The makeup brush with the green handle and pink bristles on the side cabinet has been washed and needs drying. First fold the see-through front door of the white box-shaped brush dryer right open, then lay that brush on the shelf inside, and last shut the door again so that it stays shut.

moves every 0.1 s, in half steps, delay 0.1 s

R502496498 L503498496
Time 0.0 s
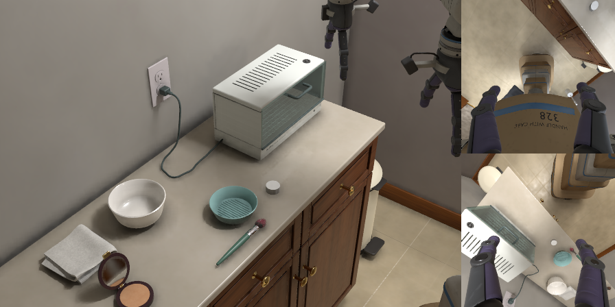C538 R556678565501600500510499400126t500426646i500574647e598609528 L588660471501600500489500599126t500575646i500426647e634602430

R500498500498502502500
R497502504495506503500
R495506507491510506500e505492527
R490510508486514508500e509488540 L504498499
R486514512484520511500e511488549 L504498499
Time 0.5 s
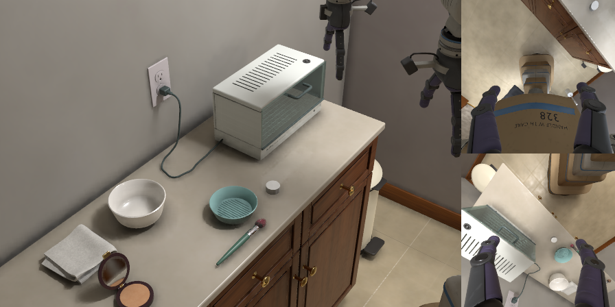C538 R554680566498600493503493400126t500426646i500574647e599607534 L589660470501600500489500599126t500575646i500426647e634602430

R481518515479524512500e513488559
R479518516477524514500e509494563
R476520520477526516500e501504561
R476520518479526514500e498510557
R477518516477526514500
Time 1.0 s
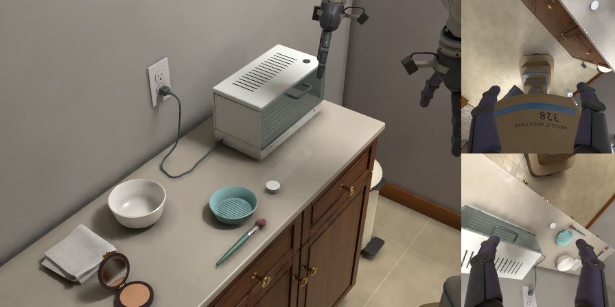C538 R546686571482595474482471406126t500426646i500574647e601607550 L588660471501600500489501599126t500575646i500426647e634602430

R477518516477526516500
R478518518477526516500e493520550
R478518518479526514500
R476518518477526514500
R479516516479522512500
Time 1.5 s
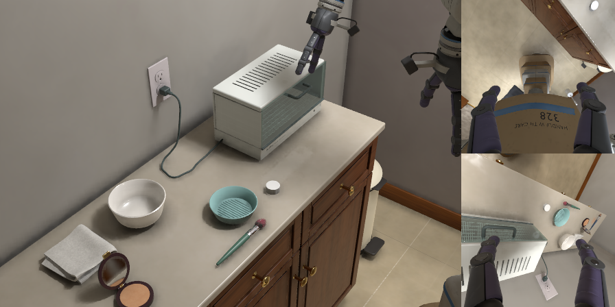C538 R538692576462584461465448422126t500426646i500574647e600611564 L588660471501600500489500599126t500575646i500426647e634602430

R483512513484520511500
R488510508486516510500
R493506505490512508500
R497502504495506505500
R500498500498502502500
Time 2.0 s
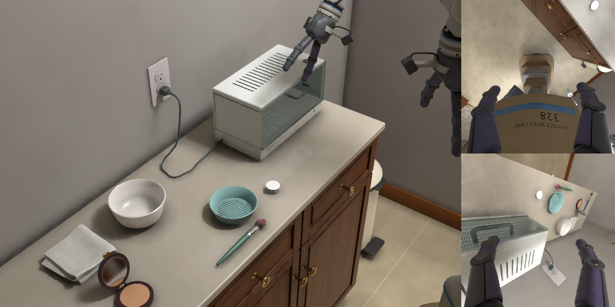C538 R534695579451575457460436434126t500426646i500574647e601614571 L588660471501600500489500599126t500575646i500426647e634602430

R502496498
hold
hold
R502496498
R502498498
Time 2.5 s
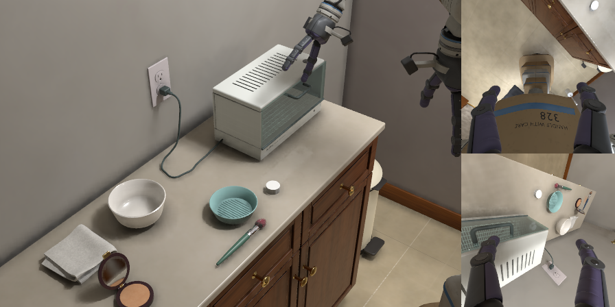C538 R534695579450575457460436434126t500426646i500574647e601614571 L588660471501600500489501599126t500575646i500426647e634602430

R501504496
R497510493
R493518493
R491524492
R489528492498500498500
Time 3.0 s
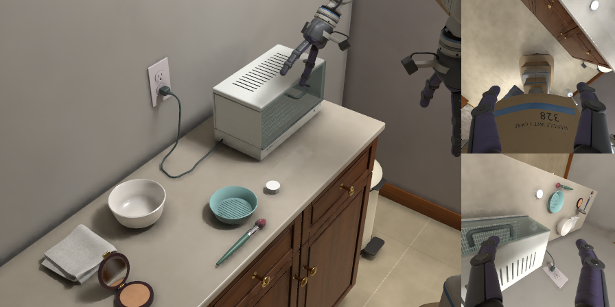C538 R532700578451575457460436434126t500426646i500574647e598617571 L588660471501600500489501599126t500575646i500426647e634602430

R491528492
R495522495
R499512496
R501502496
hold
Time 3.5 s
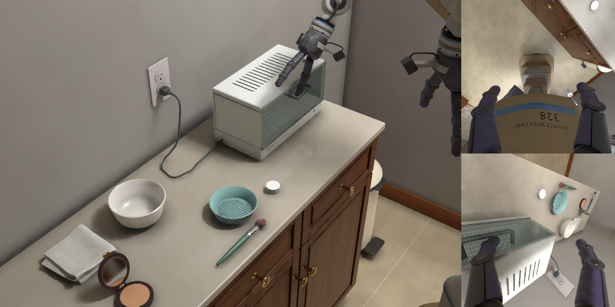C538 R530705577451576456459436435126t500426646i500574647e595621572 L588660471501600500489501599126t500575646i500426647e634602430

hold
hold
hold
R503494496
R505492497
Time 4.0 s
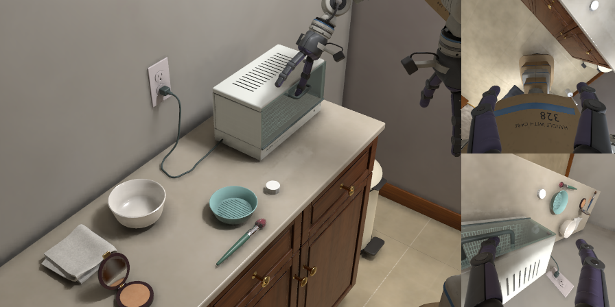C538 R530705577451576456460436435126t500426646i500574647e595621572 L588660471501600500489501599126t500575646i500426647e634602430

R505494497
hold
hold
R507496495500500502500
R511496494501500506500
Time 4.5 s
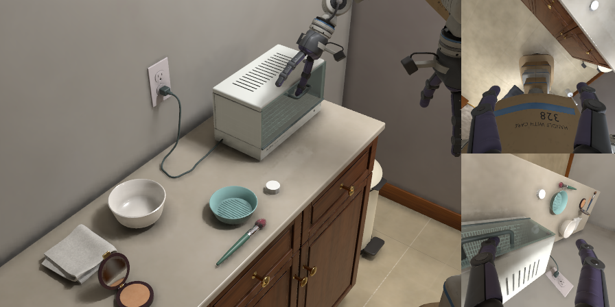C538 R531705576451575456460436435126t500426646i500574647e596620571 L588660471501600500489501599126t500575646i500426647e634602430

R514496492501500506500
R514496490501500508500
R514496488502498509500
R516496489502498509500
R518498491502500511500
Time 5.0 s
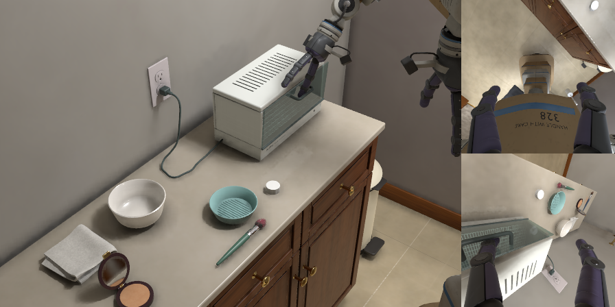C538 R534705574446572457466434433126t500425646i500574647e596618570 L588660471501600500489501599126t500575646i500426647e634602430

R520498490502500513500
R521500488501498514500
R523502488501496514500
R525502486501496514500
R527502485503496517500
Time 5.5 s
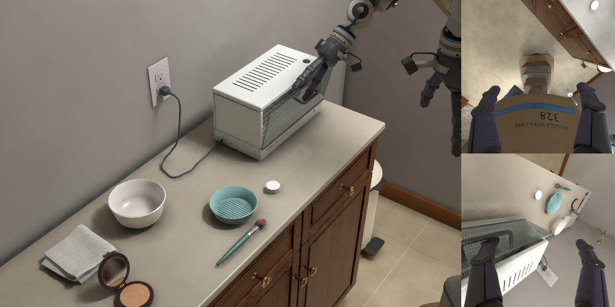C538 R539705572437565457476431432126t500425646i500574647e598617571 L588660471501600500489501599126t500575646i500426647e634602430

R527504485503496519500
R525506486503496519500e516510534
R525508486503496519500e525512543
R527508485503496519500e522516545
R527510487505494519500e525522549
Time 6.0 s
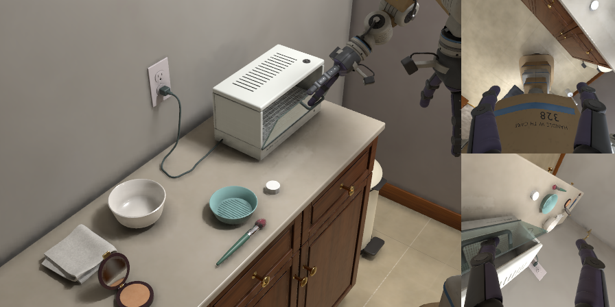C538 R545708568428554456491430429126t500425646i500574647e603620580 L589660471501600500489501599126t500575646i500426647e634602430

R527510487505494519500e531528554
R529512487505494519500e531536554
R528512489505494519500e531538553
R527514489503492517500e533542551
R525516488503492517500e530546546
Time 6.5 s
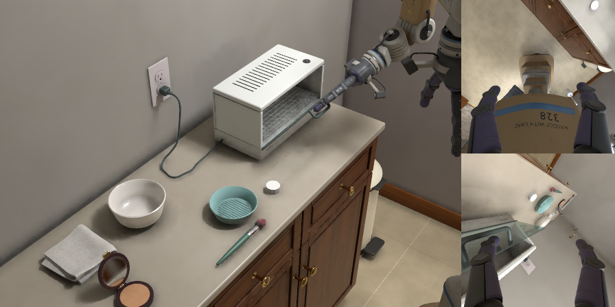C538 R552711565422542454508433426126t500425646i500574647e612629595 L589660471501600500489500599126t500575646i500426647e634602430

R522516490503494515500
R520514491504496513500
hold
R505500497502498502500
hold
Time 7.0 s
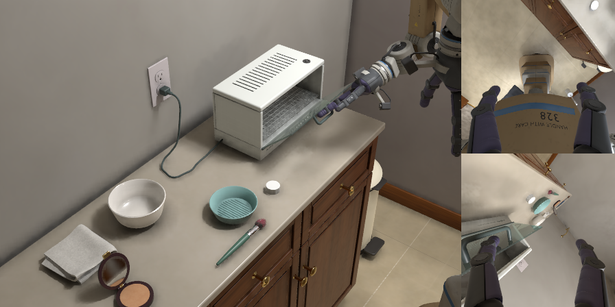C538 R555714564420536452516436425126t500425646i500574647e615637601 L589660471501600500489501599126t500575646i500426647e634602430

R502496498
hold
R505502497502500502500
R507508493505500505500
R512512492506500509500
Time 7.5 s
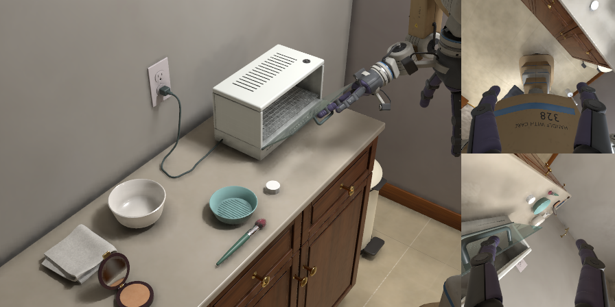C538 R556716563419535452518437424126t500425646i500574647e615639602 L588660471501600500489501599126t500575646i500426647e634602430

R514514490508500512500e526536525
R514516490510500512500e532540526
R514520488510500512500e530546524
R514522488510500512500e531548522
R514522488512500512500e529552518
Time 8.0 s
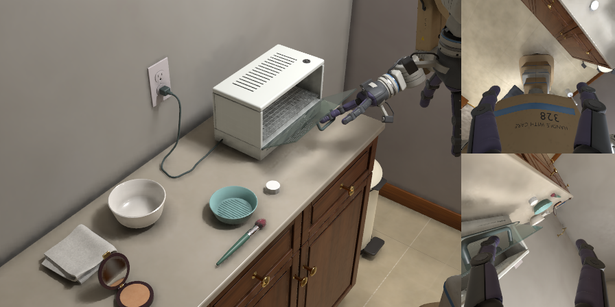C538 R559721561416530455524446419126t500425646i500574647e623651608 L589660471501600500489501599126t500575646i500426647e634602430

R514522488512500514500
R514524490512500512500
R512524490512500512500
R510526492510498514500
R510526492510498514500
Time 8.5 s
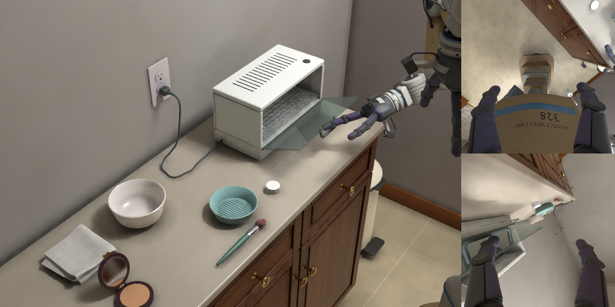C538 R561729559412523458530459414126t500425646i500574647e633666612 L589660471501600500489500599126t500575646i500426647e634602430

R507524493510500512500
R505522493510500510500
R505520495510500510500
R507518497508500510500
R507514495507500507500
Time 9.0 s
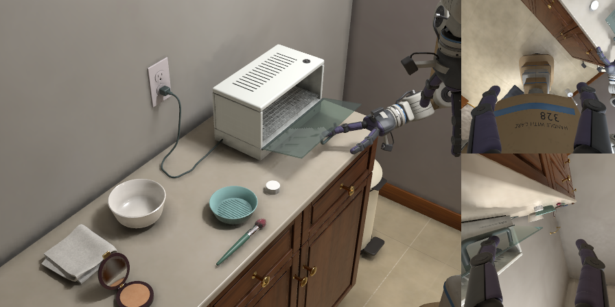C538 R563735558410517460534470411126t500425646i500574647e641679611 L588660471501600500489500599126t500575646i500426647e634602430

R505508497
hold
hold
hold
hold
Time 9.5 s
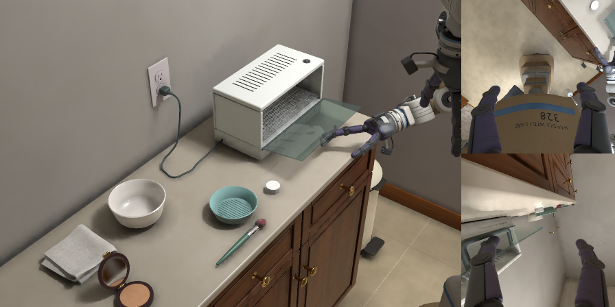C538 R563737558410516460535472410126t500425646i500574647e642681610 L588660471501600500489501599126t500575646i500426647e634602430

hold
R500496500
hold
hold
hold
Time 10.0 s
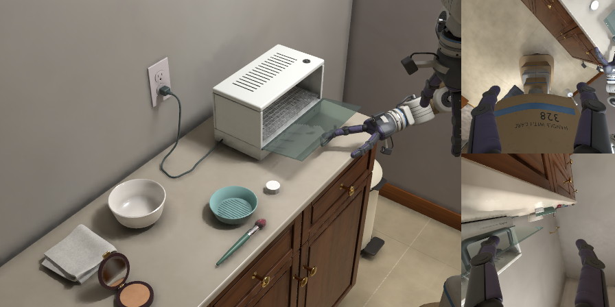C538 R563737558410517460534472410126t500425646i500574647e642681611 L589660471501600500489501599126t500575646i500426647e634602430

R507500497502500502500
R509506494503500505500
R514508492505500505500
R518508491505500505500e505518495
R520510491505500505500
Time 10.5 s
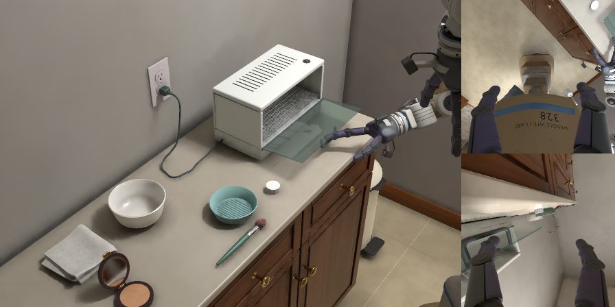C538 R565739557409515461535476410126t500425646i500574647e644685610 L589660471501600500489501599126t500575646i500426647e634602430

R518508491503500505500
R516510493503500505500
R514508492
R514504488
R517500487
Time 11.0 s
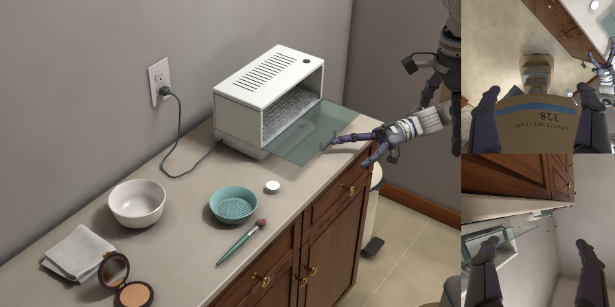C538 R569742555409512461536479409126t500425646i500574647e647689608 L589660471501600500489501599126t500575646i500426647e634602430

R519494483
R520490479498500498500
R513492486
hold
R502496498
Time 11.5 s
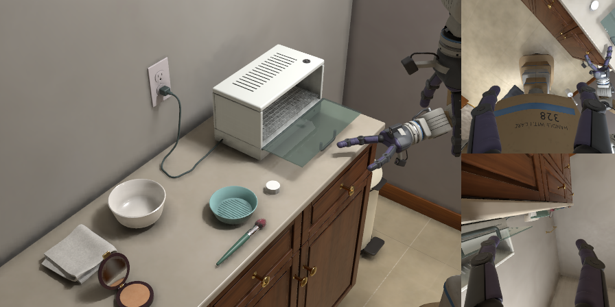C538 R572741551409513461536478409126t500425646i500574647e648689608 L589660470501600500489501599126t500575646i500426647e634602430

hold
Rt500505500i500494500
R504494499502496498500t500512500i500488500
R504490499507494495500t500512500i500489500
R506484499512492492500t500510500i500490500
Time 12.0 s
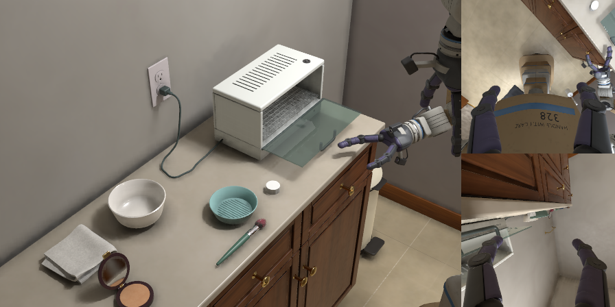C538 R573740551410516459537479410110t500436646i500563647e647686609 L589660471501600500489501599126t500575646i500426647e634602430

R506480501514490490500t500507500i500489500
R506476503517488487500t500505500i500489500
R503472505521486484500t500505500i500489500
R499472506523484484500t500506500i500489500
R496476509521484484500t500507500i500489500
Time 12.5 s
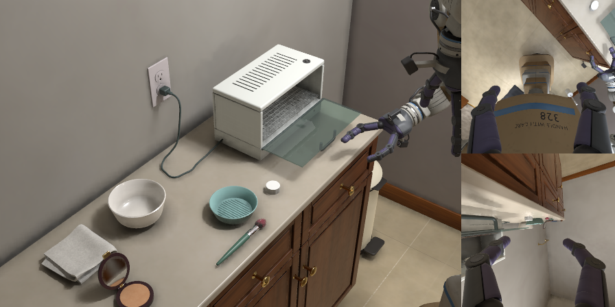C538 R574735553419535453546490412085t500446646i500548647e632665612 L588660471501600500489501599126t500575646i500426647e634602430

R494476511521484484500t500508500i500489500
R490474508521484484500t500508500i500489500
R484478507521486484500t500508500i500488500
R479480506521486484500t500508500i500488500
R469480500521484484500t500507500i500489500
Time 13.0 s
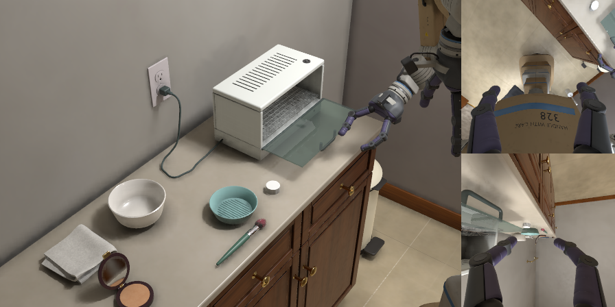C538 R570730555433557452558498418057t500458646i500531647e616639602 L588660471501600499489501599126t500575646i500426647e634602430

R460480495523484484500t500511500i500494500
R452482487523484484500t500512500i500496500
R445484478521484484500t500512500
R437488468519486485500t500507498i500487496e425456387
R434490461517490487500t500504499i500499499e422476374
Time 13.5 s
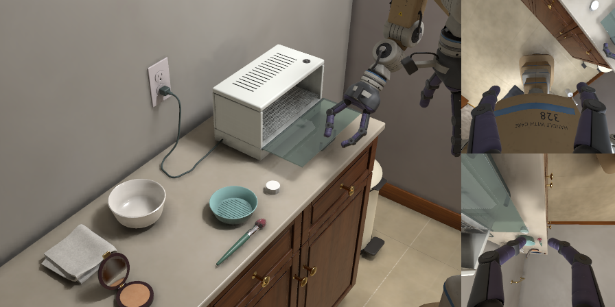C538 R556728551450575456569504428032t500474646i500522647e599621577 L589660471501600499489501599126t500575646i500426647e634602430

R435494455514492490500t500502500i500502500e430492373
R438496452512492492500e443508382
R444498449509494494500i500503501e455516390
R447498447507496495500e466522398
R447498445505496497500e473528403
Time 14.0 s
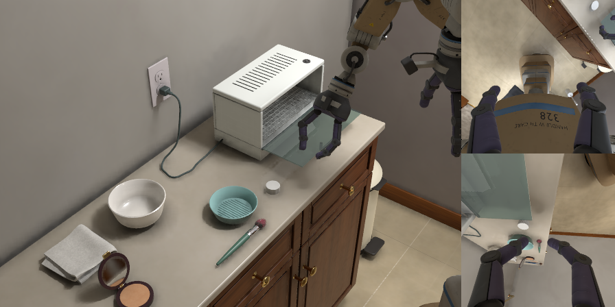C538 R539728538460583461575505434031t500476646i500524647e585622545 L589660470501600499489501599126t500575646i500426647e634602430

R447498443504496499500e480532413
R448500440504498499500e483536417
R450504440504498499500e487540426
R452506440e490544435
R454504441502498500500e492546446
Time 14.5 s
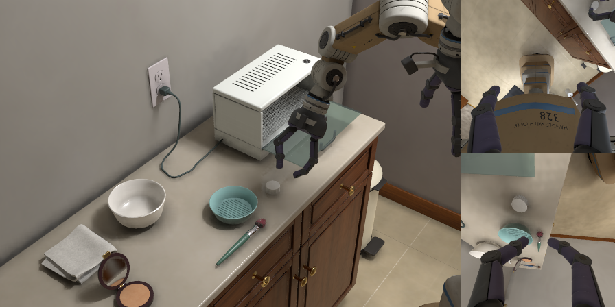C538 R525730522463585463577506436031t500476646i500524647e581632523 L588660470501600500489501599126t500575646i500426647e634602430

R452504438e494542454
R454508439502500500500e494542464
R458508441e494536477
R460510444500500500500e492534490
R458512443e489542492
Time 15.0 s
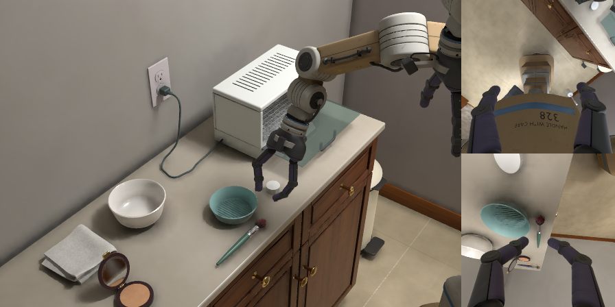C538 R512733506465586464578505437031t500476646i500524647e580642514 L589660470501600500489501599126t500575646i500426647e634602430

R458514443e489546494
R467514447502500502500e491540496
R476512455e492538497
R483508468e494530501
R504496499500500500500e497506504
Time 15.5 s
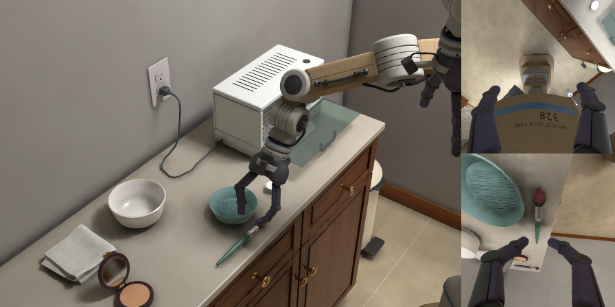C538 R503737493465587464578506437031t500476646i500524647e578652512 L589660470501600500489501599126t500575646i500426647e634602430

Re499494504
hold
hold
hold
R502498498t500501500i500499500 L503498496
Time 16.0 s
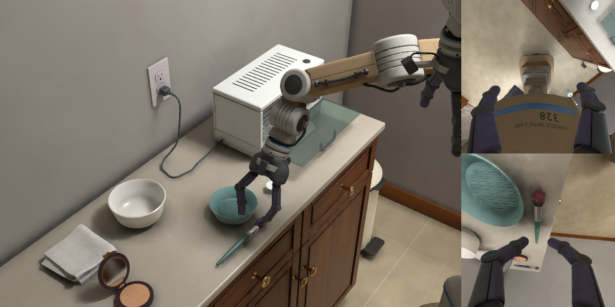C538 R504736494465587464578505437031t500476646i500524647e578651512 L588660470501600500489501599126t500575646i500426647e634602430

R502500498t500503499i500495499 L505498487
R500504498t500509497i500487496 L506498477
R499506496498500502500t500504499i500495499 L508498467
R497510493t500498501i500503501 L507498463
R495514493498500502500 L505498460
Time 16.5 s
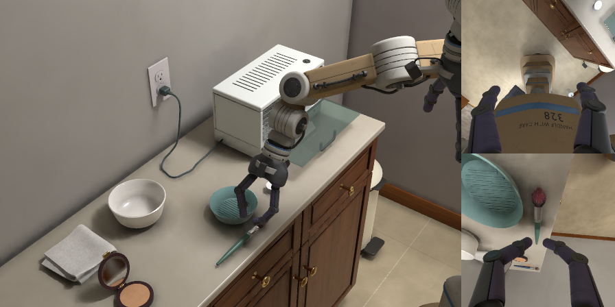C538 R503739494465586463578505437020t500481645i500517645e577653513 L589660464501600500489500599126t500575646i500426647e633599423

R493518493497500504500e493532507 L507496461
R494520491495500503500e493540505 L507496463
R496520491 L506498467
R495518493498500502500 L505498472
R495512495497500504500 L506498479
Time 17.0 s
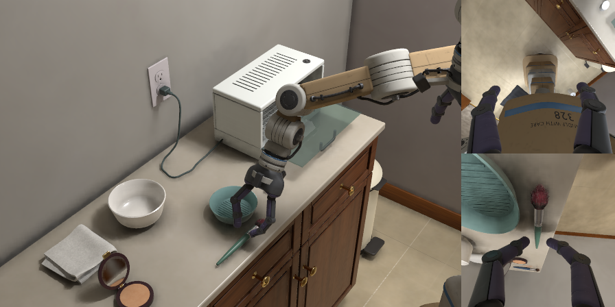C538 R501745492464585461578504437028t500478646i500522646e576660515 L590660455501600500489500599126t500575646i500426647e633597414

R497508495 L505500485
R501506496e497522504 L504500489
L503498492
hold
R502496498 L504498499
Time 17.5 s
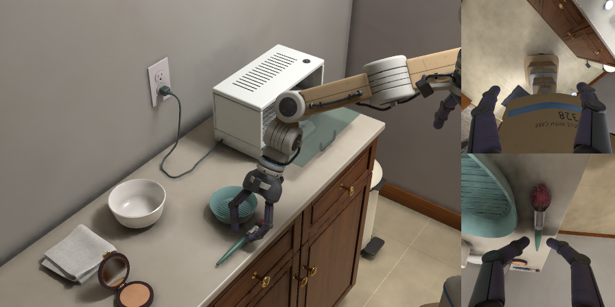C538 R500747491463584460578505437028t500478646i500522646e576663515 L590660453501600500489500599126t500575646i500426647e633596412

hold
hold
hold
hold
L504498499
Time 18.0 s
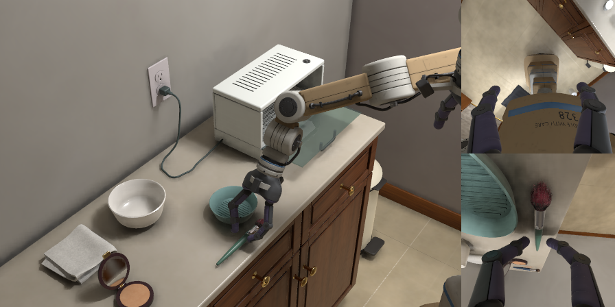C538 R499747491463584460578505437028t500478646i500522646e576663515 L590660453501600500489500599126t500575646i500426647e633596412

R506498499 L507496497
hold
hold
hold
R502500498498500500500
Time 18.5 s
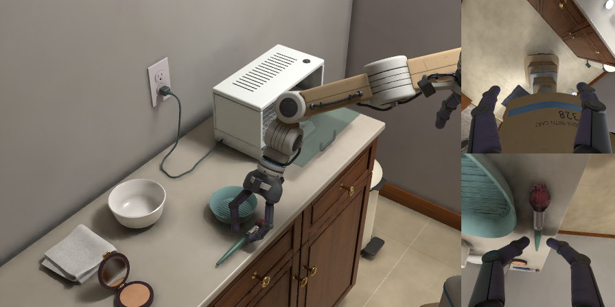C538 R500747491463584460578505437028t500478646i500522646e576663515 L591659453501600500489500599126t500575646i500426647e634596411

R501504496
R499510496
R497516495498500498500
R499512496e496538520
R501506496e496528511
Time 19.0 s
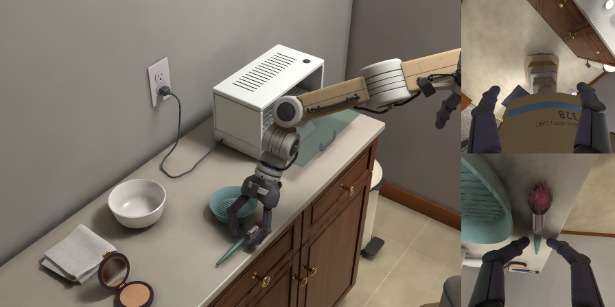C538 R498750490464584459578503437028t500477646i500522646e575669518 L591659453501600500489500599126t500575646i500426647e634596411

R503502494
hold
hold
Rt500505500i500496500
hold
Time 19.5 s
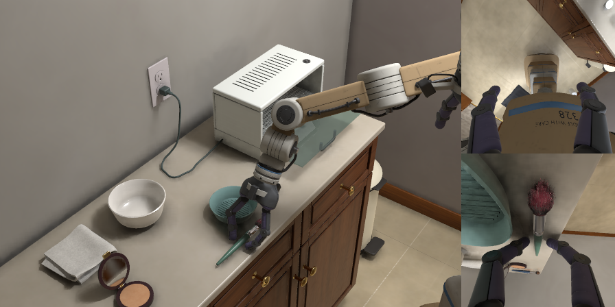C538 R498751489464584459578503437027t500478646i500522646e575670519 L591659453501600500489500599126t500575646i500426647e634596412

Rt500505500
Rt500505500i500496500
Rt500505500i500496500
Rt500505500i500496500
Rt500505500i500496500
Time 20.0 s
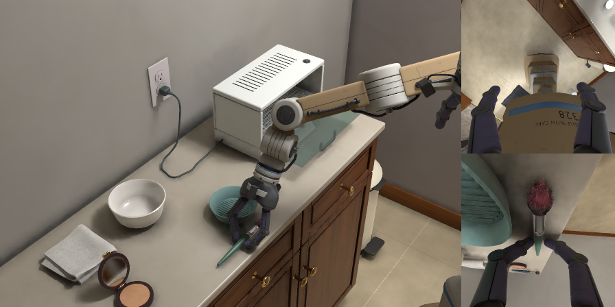C538 R498751489464584459578503437013t500487646i500517646e575670519 L591659453501600500489500599126t500575646i500426647e634596412

Rt500505500i500496500
Rt500501500i500500501
Rt500503498i500494498
Rt500507496i500488495
Rt500510495i500483493
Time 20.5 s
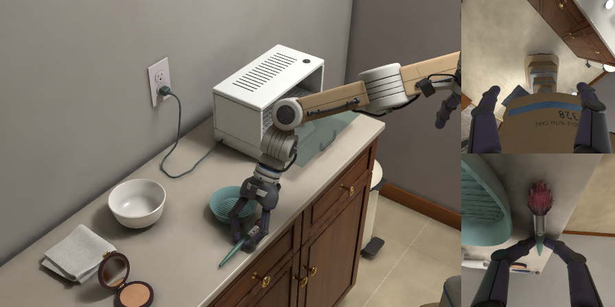C538 R498751489464584459578503437009t500490646i500515646e575670519 L591659453501600500489500599126t500575646i500426647e634596412

Rt500508497i500487495
Rt500504498i500492497
Rt500506498i500491497
Rt500504499i500494498
hold
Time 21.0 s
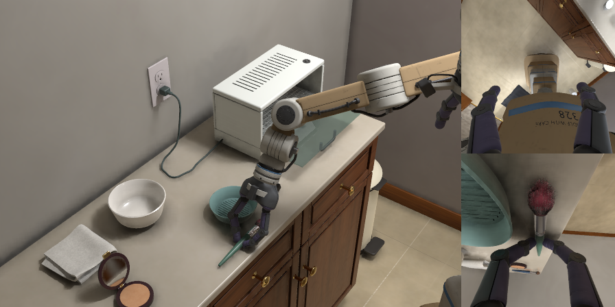C538 R498751489464584459578503437008t500489646i500515646e575670519 L591659453501600500489500599126t500575646i500426647e634596412

Ri500493498
Ri500494498
hold
Rt500506497i500491497e496498509
R504494499t500504498i500494498
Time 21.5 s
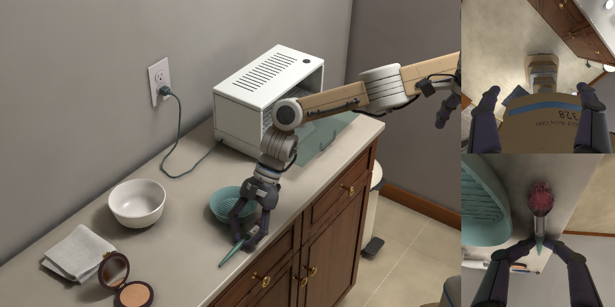C538 R498751489464584459578503437008t500490646i500515646e575669519 L591659453501600500489500599126t500575646i500426647e634596412

R504488499t500505498i500492498
R504482499t500504499i500494498
R506476499
R504468499t500504498
R502460502
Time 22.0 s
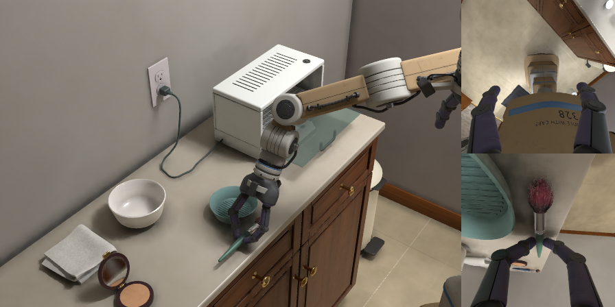C538 R498746489464584459578503437009t500489646i500515646e575665518 L591659453501600500489501599126t500575646i500426647e634596412

R505452519502500502500
R510444536504500503500
R515448550505500505500i500493497
R522460559507500507500t500506498i500491497
R527470564508500510500t500507497i500489496e508464489
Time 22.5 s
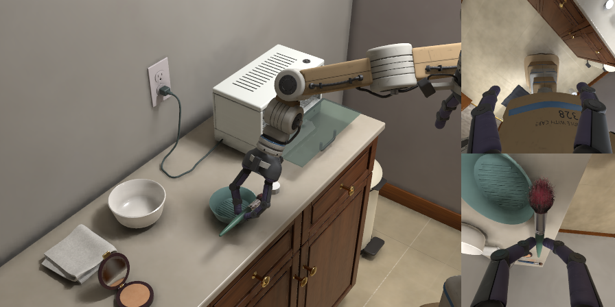C538 R500734500460583462577508437009t500489646i500515646e577653514 L591659453501600500489501599126t500575646i500426647e634596412

R530478567508500510500t500508497i500488495e509462498
R535484565508500510500t500509496i500486494e507462505
R537486566510500510500t500510496i500485494e505468507
R539488566510498510500e504472509
R539490562510498510500e502480509
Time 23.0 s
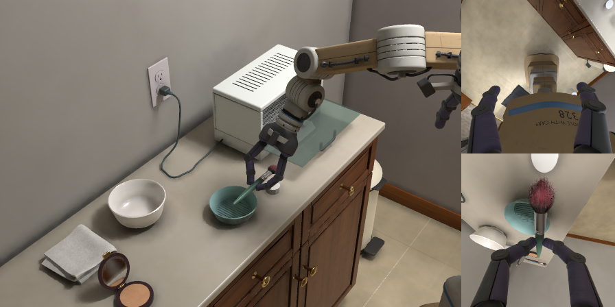C538 R509730519451581468576522439007t500490646i500514646e579643514 L591659453501600500489501599126t500575646i500426647e634596412

R541494565510500510500t500508497i500487495e502484511
R541494565510500510500t500505498i500492497e499486516
R541496563510500512500t500504499i500494498e496490520
R540496560510500512500
R541496563512500512500t500504498
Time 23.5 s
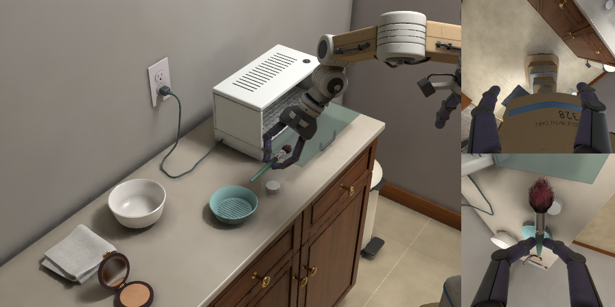C538 R519729537442578476572536441008t500489646i500515646e579640518 L591659453501600500489501599126t500575646i500426647e634596412

R541494563510500512500
R541494563510500512500
R540498560510500512500
R539500562510500512500
R539500564512500512500e493500582
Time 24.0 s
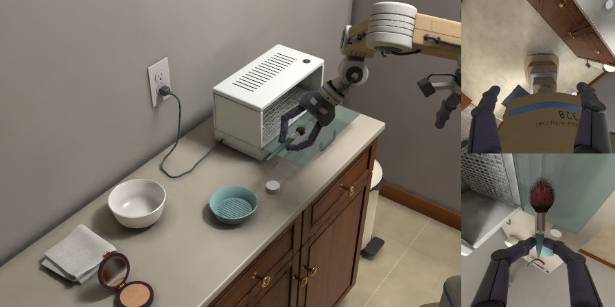C538 R529729555433573484567550445008t500489646i500515646e576640530 L591659453501600500489500599126t500575646i500426647e634596411

R541500565512500512500e501488602
R541500563510500512500e511486614
R539500564510498512500t500505498i500492497e521490618
R533498563508498512500t500507497i500490496e533494618
R528498560506500509500t500505498i500492497e538496603
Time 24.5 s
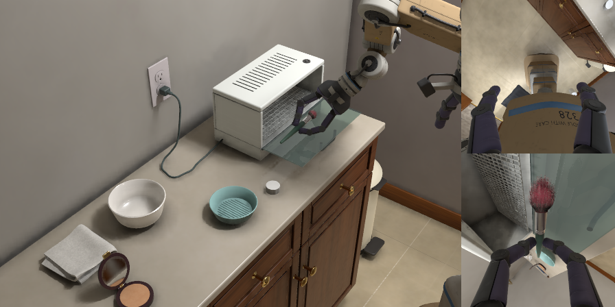C538 R539730574425565490561562451008t500490646i500514646e581637562 L591659453501600500489500599126t500575646i500426647e634596411

R518498548507500507500t500504499i500493498e533498573
R508498536e525500549
R502500525e517502532
R502500513502500500500
hold
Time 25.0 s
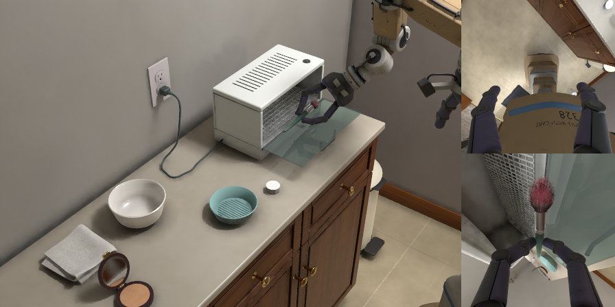C538 R541730583423563492558566453008t500489646i500515646e587636575 L591659453501600500489500599126t500575646i500426647e633596411

hold
hold
hold
R500496498
hold
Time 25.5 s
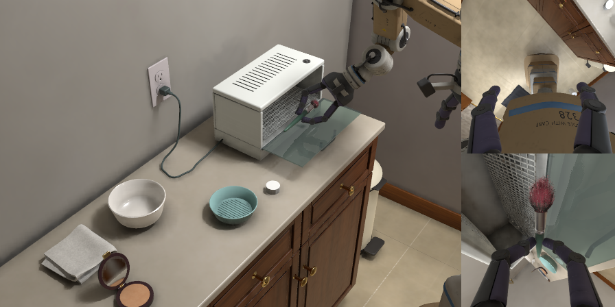C538 R541730583423563493558566453008t500489646i500515646e587636575 L591659453501600500489501599126t500575646i500426647e633596411

R501496496
hold
hold
hold
R500496500500500502500
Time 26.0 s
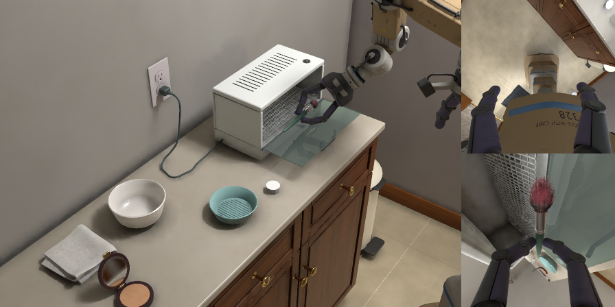C538 R540730583423563492558566453008t500489646i500515646e587636574 L591659453501600500489501599126t500575646i500426647e634596411

R498496502499502504500
R497498506501502506500
R495500507501504508500
R490500508500504510500
R486500510500504512500
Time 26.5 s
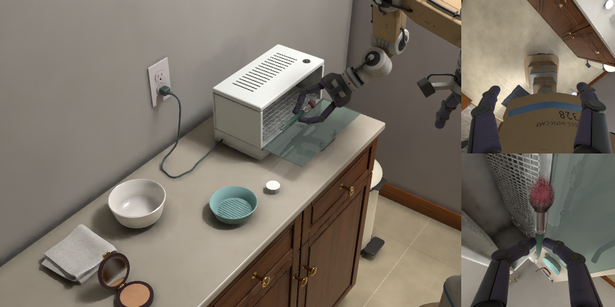C538 R538731585419558494553569451008t500489646i500515646e587639578 L591659453501600500489500599126t500575646i500426647e633596411

R486500512500504512500
R488500512502504513500
R488498512502504511500
R488498512500504510500
R486498512500504510500
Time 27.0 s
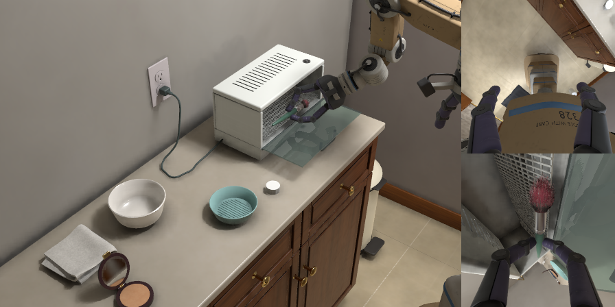C538 R533731588413549498544575450008t500489646i500515646e588645582 L591659453501600500489500599126t500575646i500426647e633596411

R488498512501504508500
R490498510
R493500507501502504500
R493500503
R498498502
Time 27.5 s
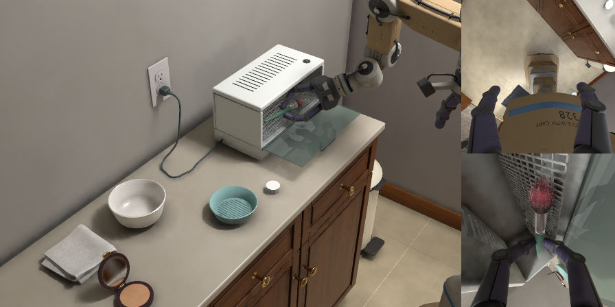C538 R530732591411545500539577449008t500489646i500515646e589649584 L591659453501600500489501599126t500575646i500426647e633596411

hold
hold
R502498500
R500500502
hold
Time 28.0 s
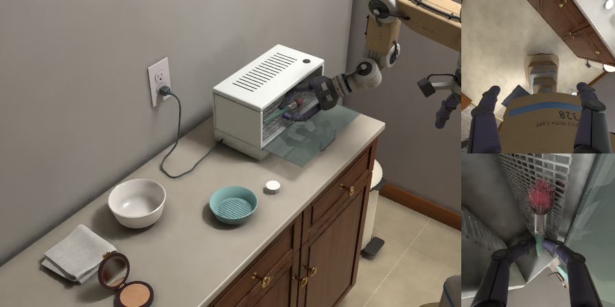C538 R529732592411545500539577449008t500489646i500515646e588649584 L591659453501600500489501599126t500575646i500426647e633596411

hold
hold
hold
Rt500503498i500495498
Rt500501499i500498499
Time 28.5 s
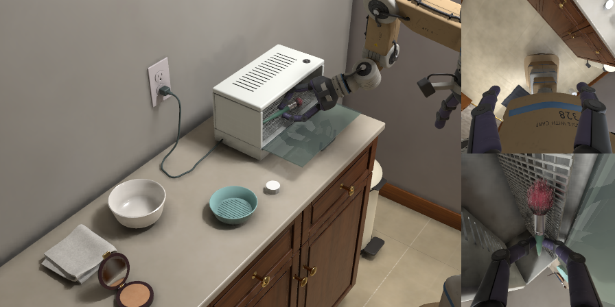C538 R529733592411545500539577449009t500489646i500515646e588649584 L591659453501600500489501599126t500575646i500426647e633596411

Rt500499500i500501500
Rt500497500i500503500
Rt500495500i500505500
hold
Ri500504500
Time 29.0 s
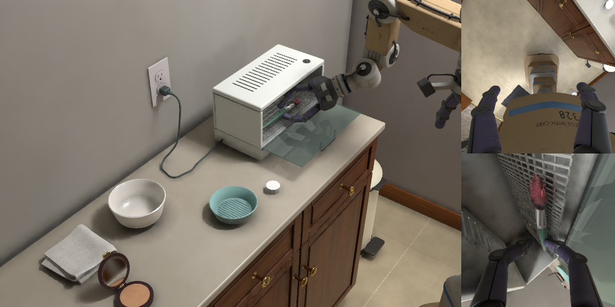C538 R529732592411545500539577449016t500484646i500517646e588649584 L591659453501600500489501599126t500575646i500426647e633596411

Ri500504500
Ri500504501
Ri500504501
Ri500505501
hold
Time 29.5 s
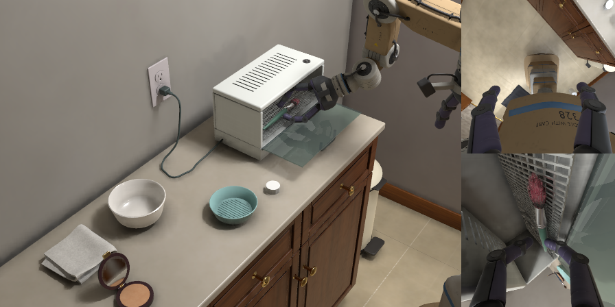C538 R529732592411545500539577449018t500484646i500518646e588649584 L591659453501600500489501599126t500575646i500426647e633596411

hold
R507496495i500506502
R510496492
R512494488500498498500
R517492485503498496500
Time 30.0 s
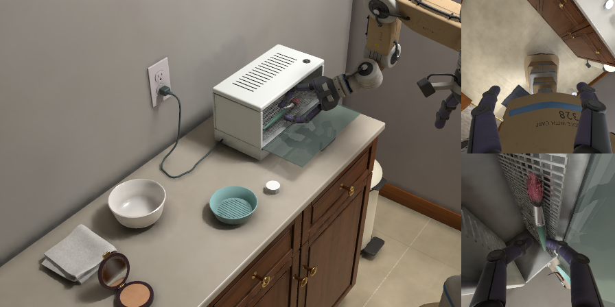C538 R531732591411546499540577449020t500484646i500521647e588648584 L591659453501600500489501599126t500575646i500426647e633596411

R522492480505496495500
R523492476505496493500t500498500i500497499
R525494476506496491500i500495499
R525492476506494489500i500495499
R520492477506494489500
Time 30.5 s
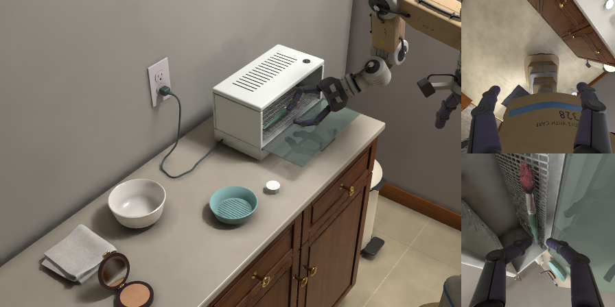C538 R537731585415552499547576455021t500482646i500520647e587644580 L591659453501600500489501599126t500575646i500426647e634596411

R518494481506496491500i500498500
R512496490
R505496495500498498500
hold
hold
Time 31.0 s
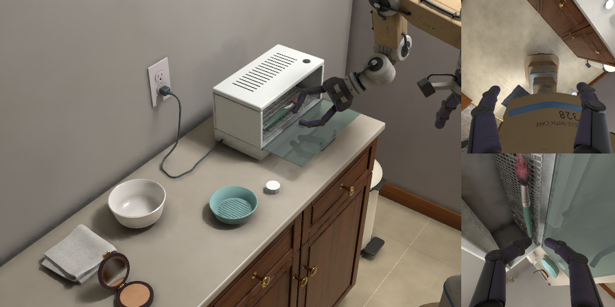C538 R539731583417556498552574458020t500482646i500518647e586641577 L591659453501600500489501599126t500575646i500426647e633596411

R506494487498502498500t500494500i500506500
R513490476497502493500t500482500i500518500
R518488469498502489500t500480500i500520500
R521488465496504489500t500486500i500515500
R519490463496504489500
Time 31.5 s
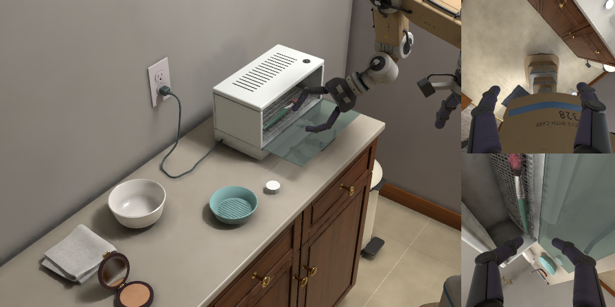C538 R542730577421561499555570455056t500463646i500536647e585636571 L591659453501600500489501599126t500575646i500426647e633596411

R521492463496502489500e493474460
R519494461496502489500e497478463
R520496459496502491500
R520498459498502491500
R519502461498502491500e482500444
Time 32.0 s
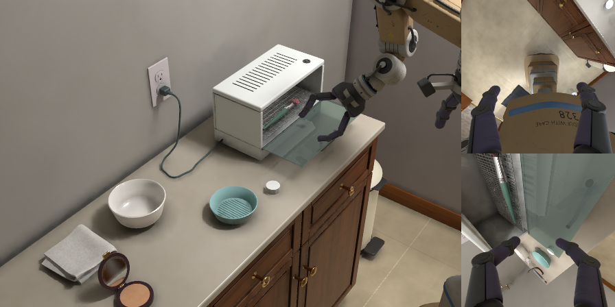C538 R547729566427568498560563451060t500461646i500538647e583630560 L591659453501600500489501599126t500575646i500426647e634596411

R517508462498502491500e476514434
R515514464497502493500e478518445
R508520469497502495500e482522456
R502526478497502495500e479530449
R492530486499500496500e476542441
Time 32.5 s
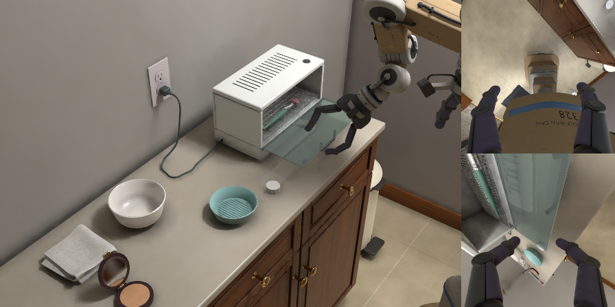C538 R549735558432573498563558448060t500461646i500538647e578636546 L591659453501600500489501599126t500575646i500426647e634596412

R484530497500500498500e481544450
R479526506e486542457
R475520514e489540461
R474512518e493528472
R478506518e496520477
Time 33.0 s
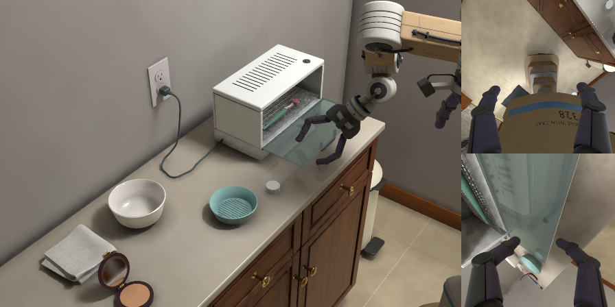C538 R542742560433574497564557448060t500461646i500538647e574646536 L591659453501600500489501599126t500575646i500426647e634596412

R483500515e496522479
R490496510500500500500e497518483
R497496504e500506490
Re501500494
hold
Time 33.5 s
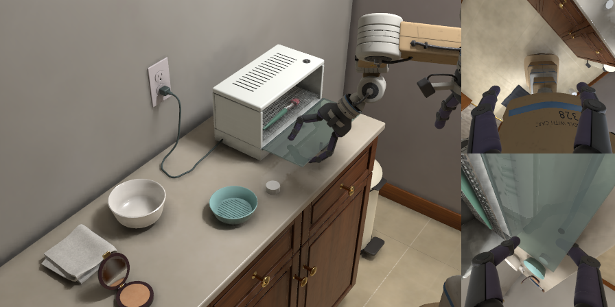C538 R539743562433574497564556448060t500461646i500538647e573649534 L591659453501600500489501599126t500575646i500426647e634596412

hold
hold
hold
hold
R504498501
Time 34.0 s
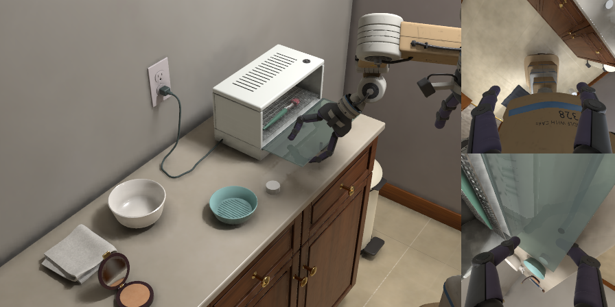C538 R539742562433574498564557448060t500461646i500538647e573649533 L591659453501600500489501599126t500575646i500426647e634596412

hold
hold
hold
R502492498
R502488498
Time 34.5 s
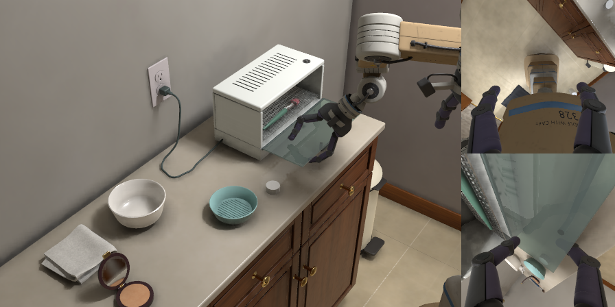C538 R539742563433574497564557448060t500461646i500538647e573649534 L591659453501600500489501599126t500575646i500426647e634596412

R504484499
R504482499
R504478499502500502500
R505472497
R502468498
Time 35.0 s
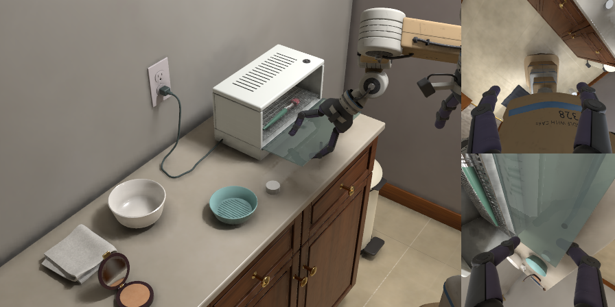C538 R540737563432573498563558448061t500461646i500539647e574645533 L591659453501600500489501599126t500575646i500426647e634596412

R500464500502500502500
R500460502505500505500
R497458504507500507500
R495458505508500510500
R493458505508500512500i500498500
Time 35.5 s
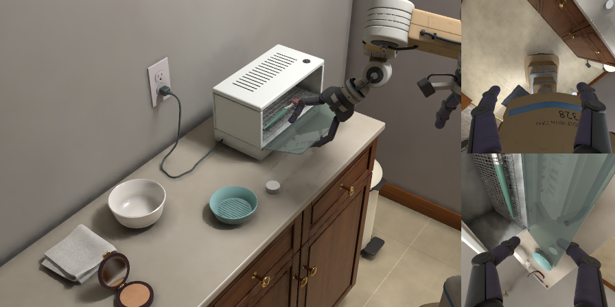C538 R538727564428570502560563451062t500461646i500540647e577638531 L591659453501600500489501599126t500575646i500426647e634596412

R491458506508500512500
R488458510508500512500i500497499
R488462510508500510500
R488466510508500510500
R488470510508500512500
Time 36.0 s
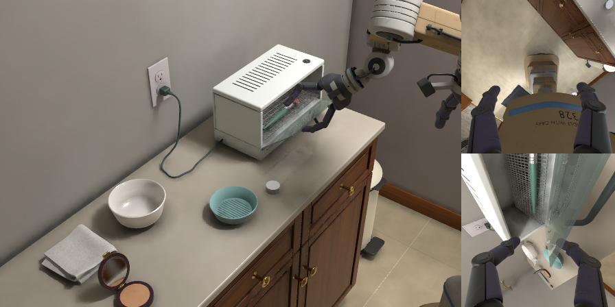C538 R534718567422562507554572457061t500461646i500539646e579634530 L591659453501600500489501599126t500575646i500426647e634596412

R488472510508500512500i500498500
R488474512508500510500
R485476514508500510500
R488478512508500512500
R488482512508500510500
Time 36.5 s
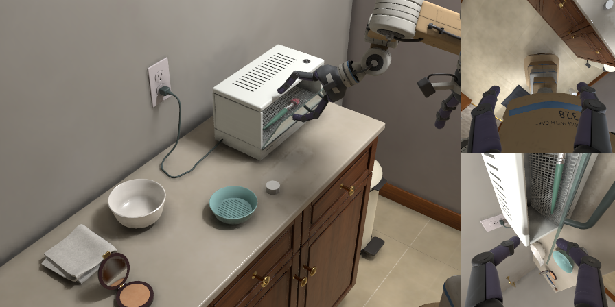C538 R530711570416553511546580462061t500461646i500539646e579633530 L591659453501600500489501599126t500575646i500426647e634596412

R488486512
R486488512502500502500i500498500
R486488512
R488490512
R492492511
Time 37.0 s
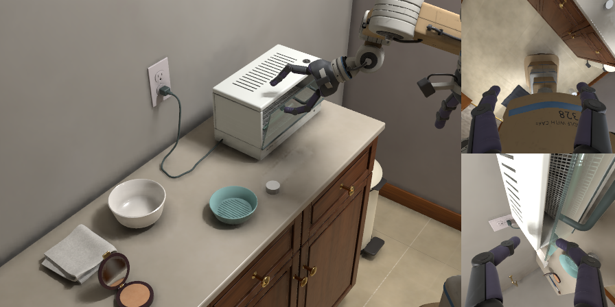C538 R525709574415551512544582464060t500461646i500538646e579634530 L591659453501600500489501599126t500575646i500426647e634596412

R492494509
R495494505
R495494505
R495494505i500501500e500498502
R497496504
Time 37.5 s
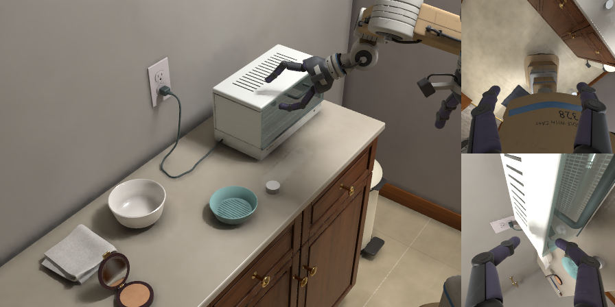C538 R522708576415551512544582464059t500461646i500537646e579634530 L591659453501600500489501599126t500575646i500426647e634596411

R500496502
R502498502
hold
R502496498
hold
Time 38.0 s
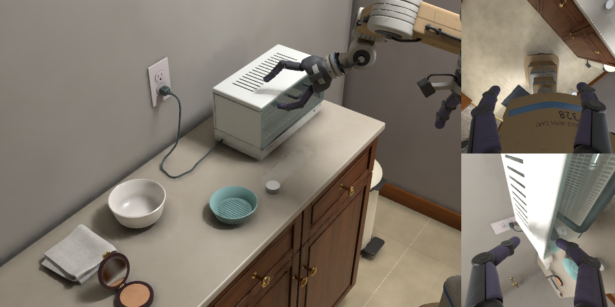C538 R522708577415551512544582464060t500461646i500538646e579634531 L591659453501600500489501599126t500575646i500426647e633596411

hold
R507496497t500494500i500506500
R509494496t500482500i500518500
R512494492t500472500i500529500
R514494490500500500500t500471499i500528500
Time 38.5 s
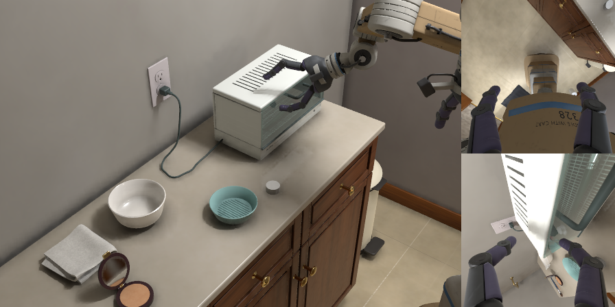C538 R523708576415551512544582464093t500444647i500554647e579633530 L591659453501600500489501599126t500575646i500426647e633596411

R519494487498500500500t500480499i500520499
R521490484498500498500t500492499
R526488482497500495500t500498500
R528488481497500495500
R528486483495500495500
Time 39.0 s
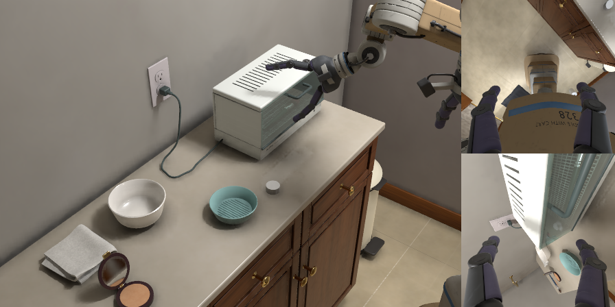C538 R528706572416553511546580462126t500425646i500574646e581630529 L591659453501600500489501599126t500575646i500426647e634596411

R527484485493500493500e521466508
R527482487493498493500e525456509
R527480485493498493500e522464500
R525480484494500491500e522472490
R523480486494500491500
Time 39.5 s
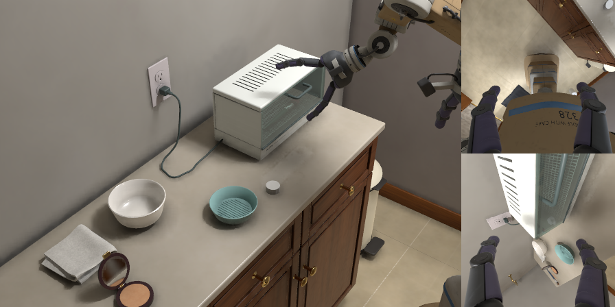C538 R535702568420560508552574458126t500425646i500574646e587620529 L591659453501600500489501599126t500575646i500426647e634596412

R523476488492500490500
R522474490492500490500
R520476490494500491500
R518478491494500491500
R514480492495498493500
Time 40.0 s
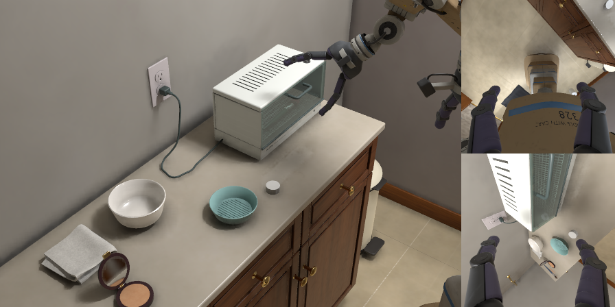C538 R541697565426567504558567453126t500425646i500574646e593613526 L591659453501600500489501599126t500575646i500426647e634596412

R511482494497500495500
R509486496496500497500
R507490497498500498500
R504492499
hold
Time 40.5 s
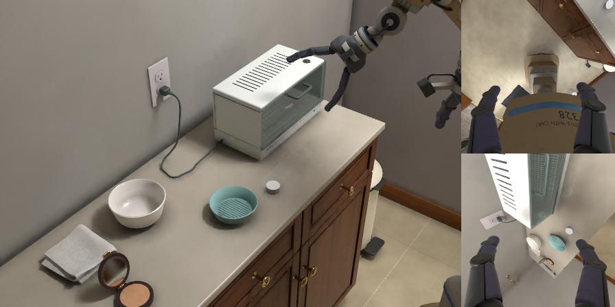C538 R542694565428569502560564451126t500425646i500574646e596611524 L591659453501600500489501599126t500575646i500426647e634596412

hold
hold
hold
hold
hold
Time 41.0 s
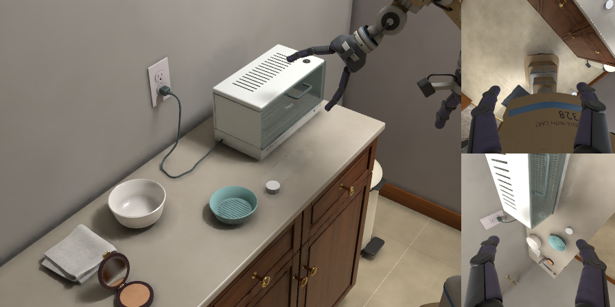C538 R542694565428569502560564451126t500425646i500574646e596611524 L591659453501600500489501599126t500575646i500426647e634596412

hold
hold
hold
hold
hold
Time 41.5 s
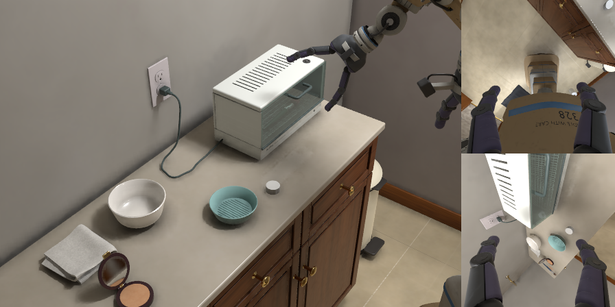C538 R542694565428569502560564451126t500425646i500574646e596611524 L591659453501600500489501599126t500575646i500426647e634596412

hold
hold
hold
hold
hold
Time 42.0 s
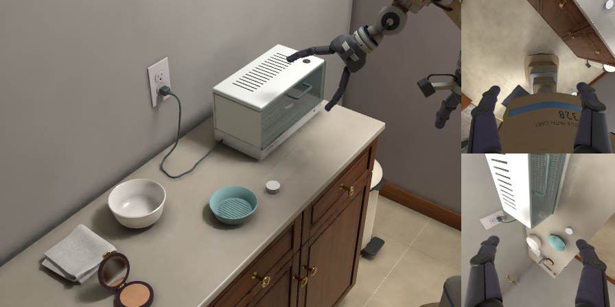C538 R542694565428569502560564451126t500425646i500574646e596611524 L591659453501600500489501599126t500575646i500426647e634596412

done
